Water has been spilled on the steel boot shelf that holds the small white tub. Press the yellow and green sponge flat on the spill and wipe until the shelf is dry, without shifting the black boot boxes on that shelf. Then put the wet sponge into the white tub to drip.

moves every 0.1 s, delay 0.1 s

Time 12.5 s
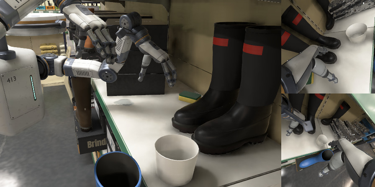C523 R471537405500600501589500455096t515488623i521606624m504606625r487607622l472604602e406525375 L517566437499600498409500541096t515512623i521394624m504394625r487393622l472396602e468570482

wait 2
Li501500500r500511501l500502501
Li502500500m501500500r500542494l502524507
Lm502500500r502564467l506554496
Li502500500r503553448l507562468
Lr502525453l504539454
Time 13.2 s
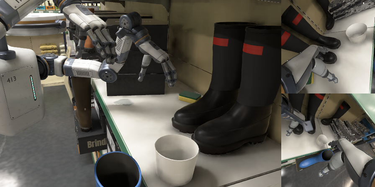C523 R471537405500600501589500455096t515488623i521606624m504606625r487607622l472604602e406524375 L517566437499600498409500541096t515512623i523395624m505394625r488435615l474421609e468570482

Lr501504475l502513462
Ll500499484
Lr500499497l501500495
Lr500500498
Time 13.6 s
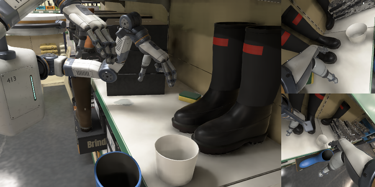C523 R471537405500600501589500455096t515488623i521606624m504606625r487607622l472604602e406524375 L517566437499600498409500541096t515512623i524395624m506394625r490460568l478461562e468570482

Lr500500499l501500498
R500501500e500498497 L500501500l500500499e500500501
Re500496495 Ll500500499e500499502
Re501494493 Le500499503
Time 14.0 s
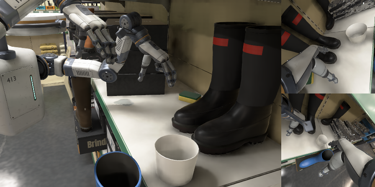C523 R471537405500600501589500455096t515488623i521606624m504606625r487607622l472604602e406524374 L517566437499600498409500541096t515512623i524395624m506394625r490460566l479461560e468570482

Re501494493 Le499499503
Re501493493 Le499498503
Re500492493 Le499498504
Re500491492 Le498497505
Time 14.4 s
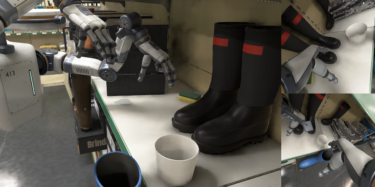C523 R471538405500600501589500455096t515488623i521606624m504606625r487607622l472604602e406521371 L517566438499600498409500541096t515512623i524395624m506394625r490460566l479461560e467569483

Re501491492 Le498496505
Re501490492 Le497496505
Re501490492 Le497496505
Re501490493 Le496495505
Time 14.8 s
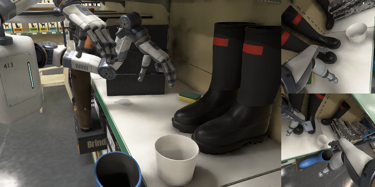C523 R471537405500600501589500455096t515488623i521606624m504606625r487607622l472604602e406516367 L517566437499600498409500541096t515512623i524395624m506394625r490460566l479461560e466567486

Re501489493 Le496495505
Re500488493 Le496494505
Re500489494 Le495494505
Re501490494 Le495494505
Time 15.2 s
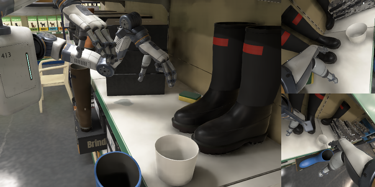C523 R471538405500600501589500455096t515488623i521606624m504606625r487607622l472604602e406512365 L517566437499600498409500541096t515512623i524395624m506394625r490460566l479461560e465565487

Re501490494 Le495493505
Re501489495 Le495492506
Re501488495 Le495492506
Re501489495 Le494492505
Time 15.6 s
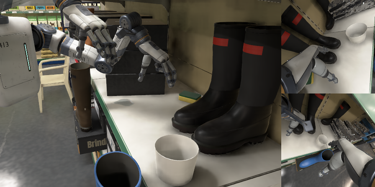C523 R471538405500600501589500455096t515488623i521606624m504606625r487607622l472604602e407508362 L517566437499600498409500541096t515512623i524395624m506394625r490460566l479461560e463562489

Re501489495 Le494491504
Re501491497 Le495492504
R500499500e500493498 L500500500e497494503
Re500495498 Le498496502
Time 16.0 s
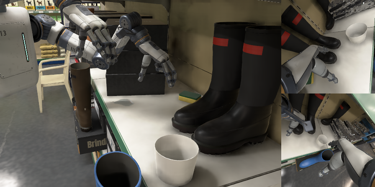C523 R471538405500600501589500455096t515488623i521606624m504606625r487607622l472604602e407503360 L517566437499600498409500541096t515512623i524395624m506394625r490460566l479461560e460558491

Re500495499 L500499500e498496501
hold
hold
hold
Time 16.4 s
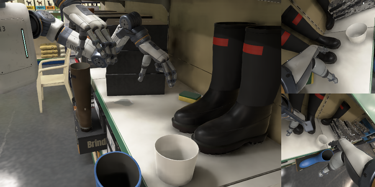C523 R471538405500600501589500455096t515488623i521606624m504606625r487607622l472604602e407501360 L517566437499600498409500541096t515512623i524395624m506394625r490460566l479461560e459557492

hold
R493497494 L503501501497498500500t500495501i500507501m500505500
R484495488 L507504503494495500500
R474493481 L510507506491492500500m500505500
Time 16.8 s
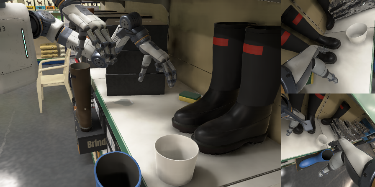C523 R470537404500600501589500455096t515488623i521606624m504606625r487607622l472604602e406501359 L517566438499600496409500540096t515511623i524396625m506395625r490460566l479461560e459557492

R467493475 L513509507488489499500t500497501m500501500
R463492472 L515511510487488499500t500490502i500504501m500504501r500499499l500500499
R463491472 L515511511487488498500t500498500i499500500m500503500r500499500l501500500
R465491473 L515512514488487497500t500492501i500504501m500504500r500500499l500500499
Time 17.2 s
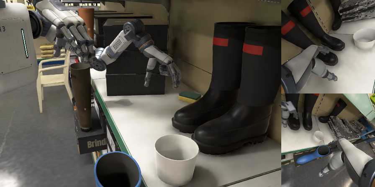C523 R455534392501600501589500455096t515488623i521606624m504606625r487607622l472604602e389503347 L524571441502598478403507524086t515503625i524403626m506400626r490460566l479461559e455564496

R468491475 L515513517489486497500t500486501i500507501m500507500r500500497l500500498
R476493481 L516513518489486497500t500503500i500498500m500499500r500501500l500500501
R483495486 L517514521490485497500t500507499i500496499r500500501l500500501
R492497493 L517514524491484497500
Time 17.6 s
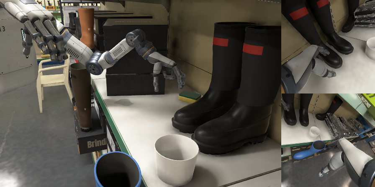C523 R443531383501600501589500455096t515488623i521606624m504606625r487607622l472604602e378505343 L530575447511593465401514504073t515494626i524407627m506406626r490460564l478461558e450568499

L517514527492484496500
L516514530493484496500
L517514532494483497500
L517514534496483497500
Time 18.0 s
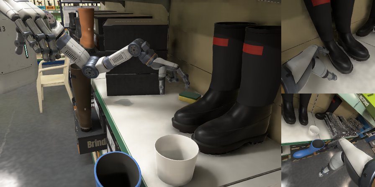C523 R441530381500600501589500455096t515488623i521606624m504606625r487607622l472604602e376505342 L537581459525587457404518479088t515505625i524402625m506401626r490460566l478461560e445573502

L516514536497483498500
L517514539497482499500
L518513541498482499500
L519512540499482500500
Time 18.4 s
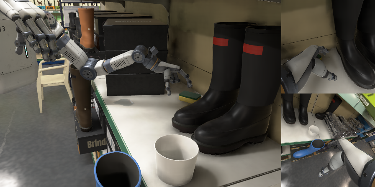C523 R441530381500600501589500455096t515488623i521606624m504606625r487607622l472604602e376505342 L545587476539583461413518454088t515505625i524402625m506401626r490460566l478461560e442575502

L518511539500482502500
L517510538500482503500e513487497
L517509539500482504500
L516507535500483505500
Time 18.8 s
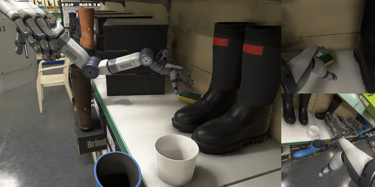C523 R441530381500600501589500455096t515488623i521606624m504606625r487607622l472604602e376505342 L553593496546584473431515430088t515505625i524402625m506401626r490460566l478461560e448570501

L515506529499485505500
L512503522499488504500
L507502515500492503500
L502501508500496502500
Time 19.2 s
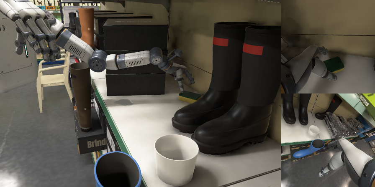C523 R441530381500600501589500455096t515488623i521606624m504606625r487607622l472604602e376505342 L558595508545587480444510418088t515505625i524402625m506401626r490460566l478461560e454563499

hold
hold
hold
L495508504
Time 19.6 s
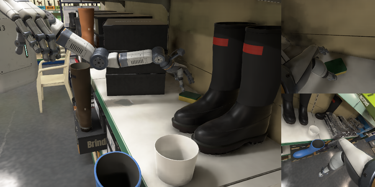C523 R441530381500600501589500455096t515488623i521606624m504606625r487607622l472604602e376505342 L559595510544588481447509416088t515505625i524402625m506401626r490460566l478461560e455561498

L491517507500501500500
L493523505
L499524500
L501522498
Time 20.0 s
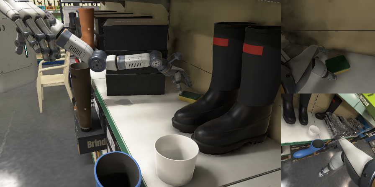C523 R441530381500600501589500455096t515488623i521606624m504606625r487607622l472604602e376505342 L556601512544588481446509416088t515505625i524402625m506401626r490460566l478461560e453565500

L502517498
L501510499
hold
hold
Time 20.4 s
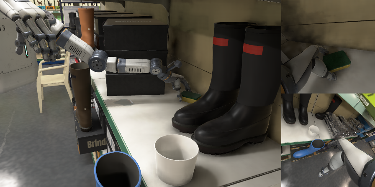C523 R441530381500600501589500455096t515488623i521606624m504606625r487607622l472604602e376505342 L557609511544588481446509416088t515505625i524402625m506401626r490460566l478461560e453564498

Lt500495500i500506500m500505500
Lt500489500i500512500m500512500
Li500512500
Lt500491500i500511500m500512500
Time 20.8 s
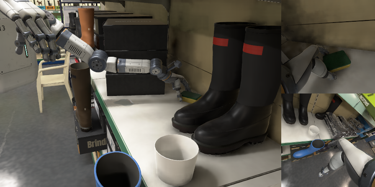C523 R441530381500600501589500455096t515488623i521606624m504606625r487607622l472604602e376505342 L557609511544588481446509416078t515500625i524408626m506406626r490460566l478461560e453564498

Lt500491500i500505500m500505500
Lt500492500i500505500m501505500
Lt500501500i500501500m500501500
Lt500498500i500504500m500504499r500500499l501500499
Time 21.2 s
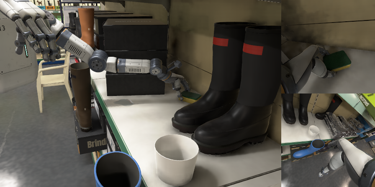C523 R441530381500600501589500455096t515488623i521606624m504606625r487607622l472604602e376505342 L557609511544588481446509416060t515491625i524417625m506416626r490460566l478461560e453564498

Lt500493500i500506500m500506499r500500497l501500497
hold
L499498500t500492499r500500497
L496491497500499500500t500493499i499505499m500505499r500500497l501500497
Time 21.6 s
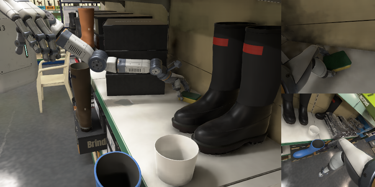C523 R441530381500600501589500455096t515488623i521606624m504606625r487607622l472604602e376505342 L557609511544588481446509416055t515489625i524420626m506420625r490460564l479461557e453564498

L490483493500497500500t500492499i499505499m500505499
L476479488500493500500i500506499m500506499r500500497
L463481487500489500500t501492500m500506500r500500497l500500498
R499500500 L454486486500486500500t501494500m500504500
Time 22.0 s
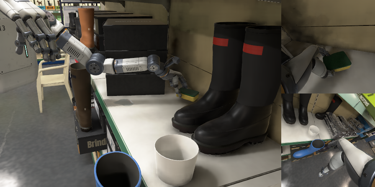C523 R441530381500600501589500455096t515488623i521606624m504606625r487607622l472604602e376505342 L551603508545588483451509414049t515487624i523423625m506422625r490460561l479461555e449569498

L452491487500486501500t500495500r500499498l500499499
L449494487500486501500t500496500r499498500e472520493
L449496488500486500500t500497500r499498501l500499501
L448499489500486500500t500497500r500499502l500500502e473515497
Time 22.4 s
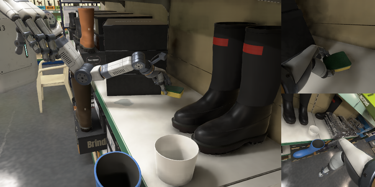C523 R441530381500600501589500455096t515488623i521606624m504606625r487607622l472604602e376505342 L528597502548587494472509405048t515487625i524424625m506424625r490459558l479460553e433581494

L447502490500487501500t500498499i500502500m500502500r500500503l500500503e474513502
L449503491500488501500r500501503
L451504491500488501500r500501503l500500502
L449504492500488501500m500502500
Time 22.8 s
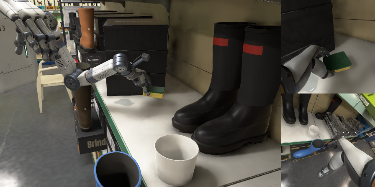C523 R441530381500600501589500455096t515488623i521606624m504606625r487607622l472604602e376505342 L508598498549587502488509401051t515489624i524424625m507424625r490459561l478460556e424586494

L448505493500489501500l501501501
L450506494500491500500t500496500r500500501l501501501
L455506495500493500500r500500501
L466505497500495501500l500500501
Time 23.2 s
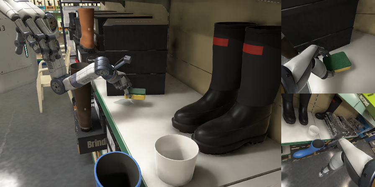C523 R441530381500600501589500455096t515488623i521606624m504606625r487607622l472604602e376505342 L483600495548587510505509400051t515490624i524424625m507424626r490460564l479461557e406590490

L476504497500497501500r500500501
L488502498
hold
hold
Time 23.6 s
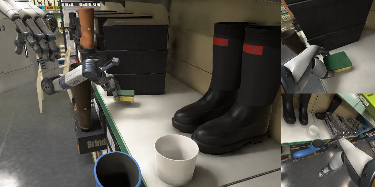C523 R441530381500600501589500455096t515488623i521606624m504606625r487607622l472604602e376505342 L474601494547588512509509401051t515490624i524424625m507424626r490460564l479461558e401590490

Li499502500
L500502500500499500500
L501510499
L502517498i500502500
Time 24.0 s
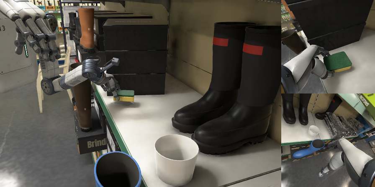C523 R441530381500600501589500455096t515488623i521606624m504606625r487607622l472604602e376505342 L474602494547588512509509401052t515490624i524423625m507424626r490460565l479461558e400590490

L501519498
L501517499
L508510502
L514504507
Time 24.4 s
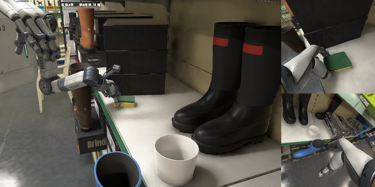C523 R441530381500600501589500455096t515488623i521606624m504606625r487607622l472604602e376505342 L475610493546588512510509401052t515490624i524423625m507424626r490460565l479461558e399590489

L513501513
L507501518
L501501520
L495501520e492499516
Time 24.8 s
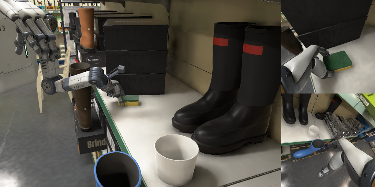C523 R441530381500600501589500455096t515488623i521606624m504606625r487607622l472604602e376505342 L479610498546588512509509401051t515490624i524423625m507424626r490460565l479461558e401590491

L488501515t500496500
L482501508
L479501500
L480500494
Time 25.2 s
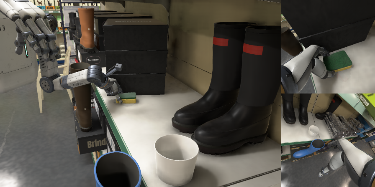C523 R441530381500600501589500455096t515488623i521606624m504606625r487607622l472604602e376505342 L475610504547588512509508401051t515490624i524423625m507425626r490460565l479461558e396590497

L486500488
L493500483
L500500480
L505501479e510502489
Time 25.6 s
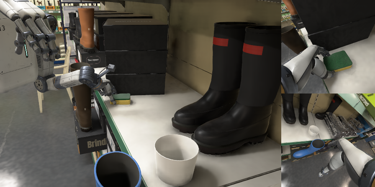C523 R441530381500600501589500455096t515488623i521606624m504606625r487607622l472604602e376505342 L469610500547588512510509401051t515490624i524423625m507424626r490460565l479461558e391589495

L512501485
L518500492
L520500500
L519500505
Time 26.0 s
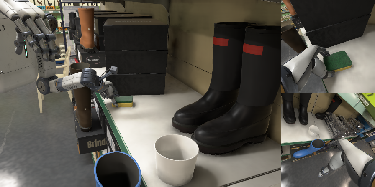C523 R441530381500600501589500455096t515488623i521606624m504606625r487607622l472604602e376505342 L473610493546588512510509401051t515490624i524423625m507424626r490460565l479461558e397590490

L514501512
L507501518
L501501521
L496500520
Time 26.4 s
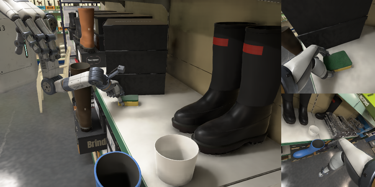C523 R441530381500600501589500455096t515488623i521606624m504606625r487607622l472604602e376505342 L479610499546588512509509401052t515490624i524423625m507424626r490460565l479461558e400590493

L489501515
L484501507e484498511
L480500501
L480500495
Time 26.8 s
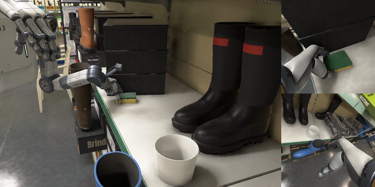C523 R441530381500600501589500455096t515488623i521606624m504606625r487607622l472604602e376505342 L474610504547588512509508401051t515490624i524423625m507424626r490460565l479461558e394589497

L485501488
L492501482
L499501480
L505501480
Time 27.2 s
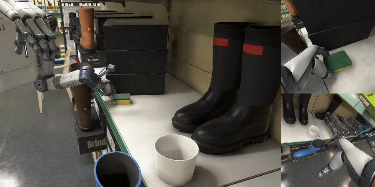C523 R441530381500600501589500455096t515488623i521606624m504606625r487607622l472604602e376505342 L468610500547588512510509401052t515490624i524423625m507424626r490460565l479461558e391589495

L512500485
L516499490500501500500
L515494491500502501500
L511487489500504502500
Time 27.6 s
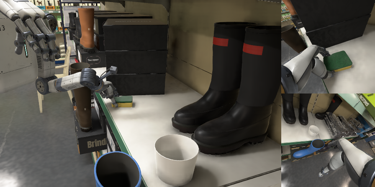C523 R441530381500600501589500455096t515488623i521606624m504606625r487607622l472604602e376505342 L473610493547588512509509401051t515490624i524423625m507424626r490460565l479461558e396590489

L509485485500507502500e516501496
L509486482500508503500
L510489479500509504500
L511491476500510504500
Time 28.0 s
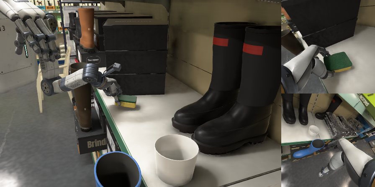C523 R441530381500600501589500455096t515488623i521606624m504606625r487607622l472604602e376505342 L477604487544589508500509400052t515490624i524423625m507424626r490460565l479461558e403590487

L512491474500511504500e519497493
L512490474501512505500
L513491474501512505500
L514491471501512505500
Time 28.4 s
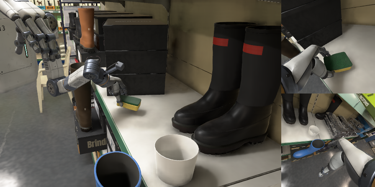C523 R441530381500600501589500455096t515488623i521606624m504606625r487607622l472604602e376505342 L483599474538593502481510402052t515490624i524423625m507424626r490460565l479461558e413588481

L515490469501513505500
L515490468502514505500
L516490467502515505500e523490486
L516489466502514505500
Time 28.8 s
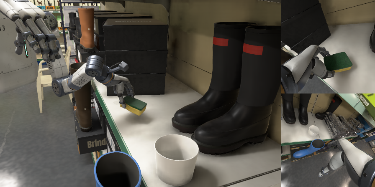C523 R441530381500600501589500455096t515488623i521606624m504606625r487607622l472604602e376505342 L489596463531595498464510407052t515490624i524423625m507424626r490460565l479461558e419586476

L514491473502512504500
L510493480501509503500e515491493
L505496490
L501499498500501500500
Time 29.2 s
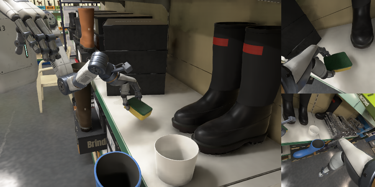C523 R441530381500600501589500455096t515488623i521606624m504606625r487607622l472604602e376505342 L496592450524597496447509416052t515490624i524423625m507424626r490460565l479461558e429581471

hold
hold
L502497497501504501500
L504493493502508503500
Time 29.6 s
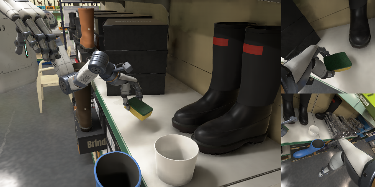C523 R441530381500600501589500455096t515488623i521606624m504606625r487607622l472604602e376505342 L496592450524597496447509416052t515490624i524423625m507424626r490460565l479461558e429581471

L506490489503512505500
L508489486504516505500e516491499
L508488485505517505500
L508488485506517505500
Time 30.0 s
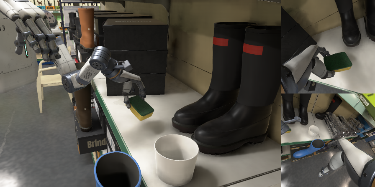C523 R441530381500600501589500455096t515488623i521606624m504606625r487607622l472604602e376505342 L499587444516599497430509430052t515490624i524423625m507424626r490460565l479461558e435577470

L508489484506518505500
L508490484506518504500
L508490484506518503500
L508491484506517503500
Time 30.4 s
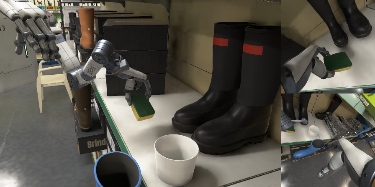C523 R441530381500600501589500455096t515488623i521606624m504606625r487607622l472604602e376505342 L502583438509600503415509449052t515490624i524423625m507424626r490460565l479461558e439573468

L508492483507517503500
L508492482507517502500
L508492482507518502500
L508492482507518501500
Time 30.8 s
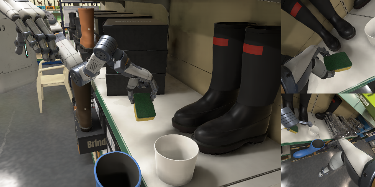C523 R441530381500600501589500455096t515488623i521606624m504606625r487607622l472604602e376505342 L506579431506599511404509473052t515490624i524423625m507424626r490460565l479461558e444569466

L507492482507517501500e511487498
L506493482507517500500e515485502
L507493483507518499500
L507494482508518499500
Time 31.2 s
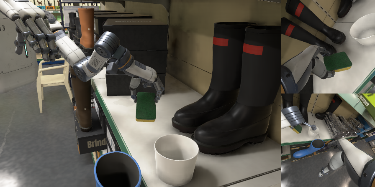C523 R441530381500600501589500455096t515488623i521606624m504606625r487607622l472604602e376505342 L510576423509598520400509501052t515490624i524423625m507424626r490460565l479461558e449563465

L507494482507517499500
L507494481507517498500
L507494482507518498500
L507495482507518497500
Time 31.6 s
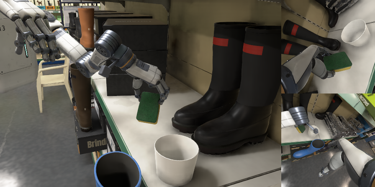C523 R441530381500600501589500455096t515488623i521606624m504606625r487607622l472604602e376505342 L513573414517594528404509528052t515490624i524423625m507424626r490460565l479461558e451558463

L506495482506517496500
L505496482506517496500
L506495482506518496500
L506496482506518496500
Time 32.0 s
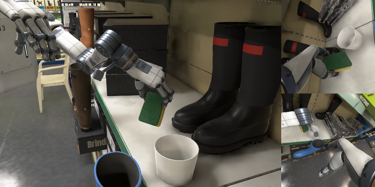C523 R441530381500600501589500455096t515488623i521606624m504606625r487607622l472604602e376505342 L517571405531589532418508556052t515490624i524423625m507424626r490460565l479461558e453554461

L507497482506517495500
L507497483505517494500
L506497483505518494500
L506497483505518494500
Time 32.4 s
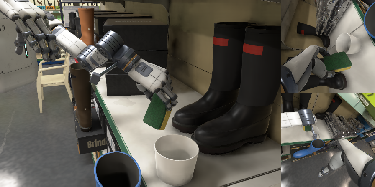C523 R441530381500600501589500455096t515488623i521606624m504606625r487607622l472604602e376505342 L520569398544584531433508574052t515490624i524423625m507424626r490460565l479461558e454552460

L506498484504517494500
L506499484503517493500
L507499484503518493500
L507499485503518493500
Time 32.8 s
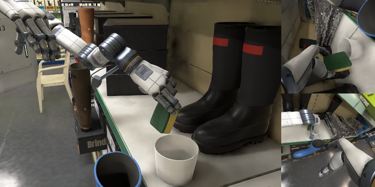C523 R441530381500600501589500455096t515488623i521606624m504606625r487607622l472604602e376505342 L523568390559577523456507589052t515490624i524423625m507424626r490460565l479461558e455550460

L507499485502517493500
L507500484502517493500
L507501484502518493500
L507502486501517493500
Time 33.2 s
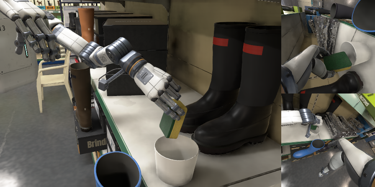C523 R441530381500600501589500455096t515488623i521606624m504606625r487607622l472604602e376505342 L526567382571570509481506598052t515490624i524423625m507424626r490460565l479461558e456549461

L506502489500513494500
L503502492500508496500
L501501496500504498500
hold
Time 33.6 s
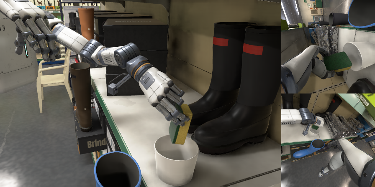C523 R441530381500600501589500455096t515488623i521606624m504606625r487607622l472604602e376505342 L528568376577563495502505600052t515490624i524423625m507424626r490460565l479461558e457547461

L500500500
hold
L500502500
L499510499
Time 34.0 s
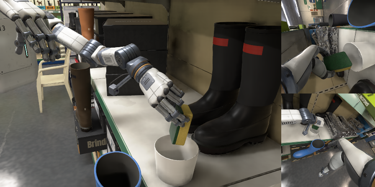C523 R441530381500600501589500455096t515488623i521606624m504606625r487607622l472604602e376505342 L528568376578563494503506600052t515490624i524423625m507424626r490460565l479461558e457547461

L499520499
L499526499
L500527500
L500525500
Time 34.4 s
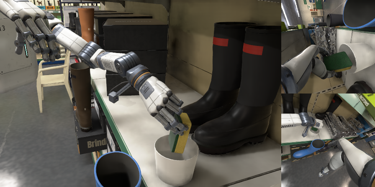C523 R441530381500600501589500455096t515488623i521606624m504606625r487607622l472604602e376505342 L528575376577563495503506600052t515490624i524423625m507424626r490460565l479461558e455549460

L500524499e498502498
L499522499
L500520500e499499499
L499519500
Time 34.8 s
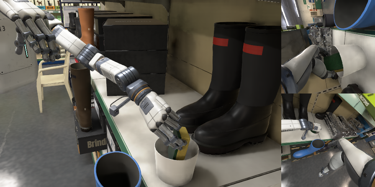C523 R441530381500600501589500455096t515488623i521606624m504606625r487607622l472604602e376505342 L528587376577563495502506600052t515490624i524423625m507424626r490460565l479461558e454551459

L501515500e499496496
L500510500
hold
hold
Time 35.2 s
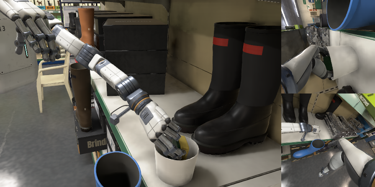C523 R441530381500600501589500455096t515488623i521606624m504606625r487607622l472604602e376505342 L528592376578563495502506600052t515490624i524423625m507424626r490460565l479461558e453550457

hold
Lt500497500i500501500m500500499
Lt500502500i500494500m500493500r500500501l500500501
Lt500507500i500487500m500487500
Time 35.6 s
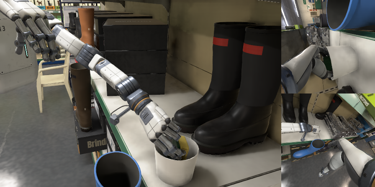C523 R441530381500600501589500455096t515488623i521606624m504606625r487607622l472604602e376505342 L528592376578563495503506600052t515490624i524423625m507423626r490460565l479461558e453550457

Lt500508500i500486500m500486500r500500501
Lt500507500i500489499m500489499
Lt501505500i500496500m500495500
Li500497500
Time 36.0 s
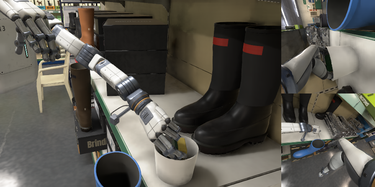C523 R441530381500600501589500455096t515488623i521606624m504606625r487607622l472604602e376505342 L528592376578563495503506600072t514496624i524410626m507409625r490460566l478461559e453550457

L500501500t501504500i500497500
Li500497500
Lt502504500m500501500
Li500497499
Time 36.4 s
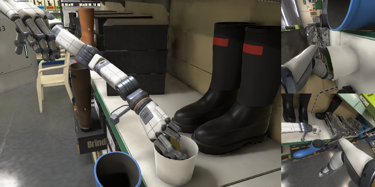C523 R441530381500600501589500455096t515488623i521606624m504606625r487607622l472604602e376505342 L528592376578563495503505600075t514498625i523409626m507407626r490460566l478461559e453550457

Lt502499500i500499500
L500496500t501493501i500502500m499503500r500500498l501500498
L500486500t501492500i500502500m499504499r500500497
L499476501t501493500i500503500l501500497
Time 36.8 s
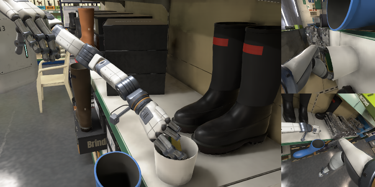C523 R441530381500600501589500455096t515488623i521606624m504606625r487607622l472604602e376505342 L528591376577563495503505600072t515495625i523409626m506409626r490460565l479461558e454550459

L497470504t500505499i500498500m500498500r500500502l500500502
L492468508r500500502l500500502
L485470513
L479476519r500500501l500500501
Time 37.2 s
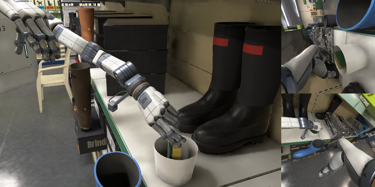C523 R441530381500600501589500455096t515488623i521606624m504606625r487607622l472604602e376505342 L525578378578563494503506600074t515497625i523408626m506408625r490460565l479461559e458550468

L475483524
L476490523
L481495517
L488498510
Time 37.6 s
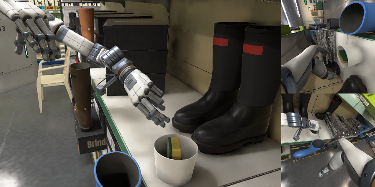C523 R441530381500600501589500455096t515488623i521606624m504606625r487607622l472604602e376505342 L516572386578563494503506600076t515499624i523408626m506408625r490460566l479461560e460554478

L495500504
hold
hold
hold
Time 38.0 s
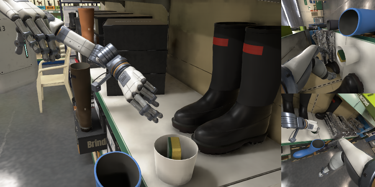C523 R441530381500600501589500455096t515488623i521606624m504606625r487607622l472604602e376505342 L513571389578563495502506600076t515499624i523408626m506408625r490460566l479461560e460555481

hold
hold
hold
hold
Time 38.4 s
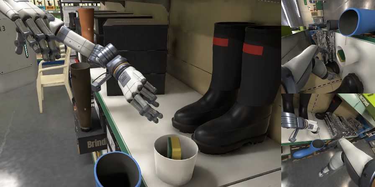C523 R441530381500600501589500455096t515488623i521606624m504606625r487607622l472604602e376505342 L513571389577563495502506600076t515499624i523408626m506408625r490460566l479461560e460555481

hold
hold
hold
hold
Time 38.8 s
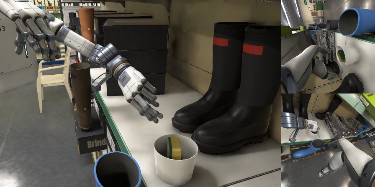C523 R441530381500600501589500455096t515488623i521606624m504606625r487607622l472604602e376505342 L513571389577563495502506600076t515499624i523408626m506408625r490460566l479461560e460555481

hold
hold
hold
hold
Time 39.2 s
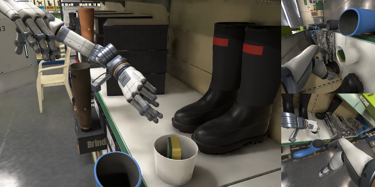C523 R441530381500600501589500455096t515488623i521606624m504606625r487607622l472604602e376505342 L513571389577563495503506600076t515499624i523408626m506408625r490460566l479461560e460555481

hold
hold
hold
hold
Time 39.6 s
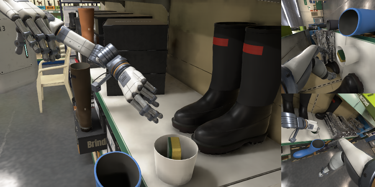C523 R441530381500600501589500455096t515488623i521606624m504606625r487607622l472604602e376505342 L513571389577563495503506600076t515499624i523408626m506408625r490460566l479461560e460555481

done
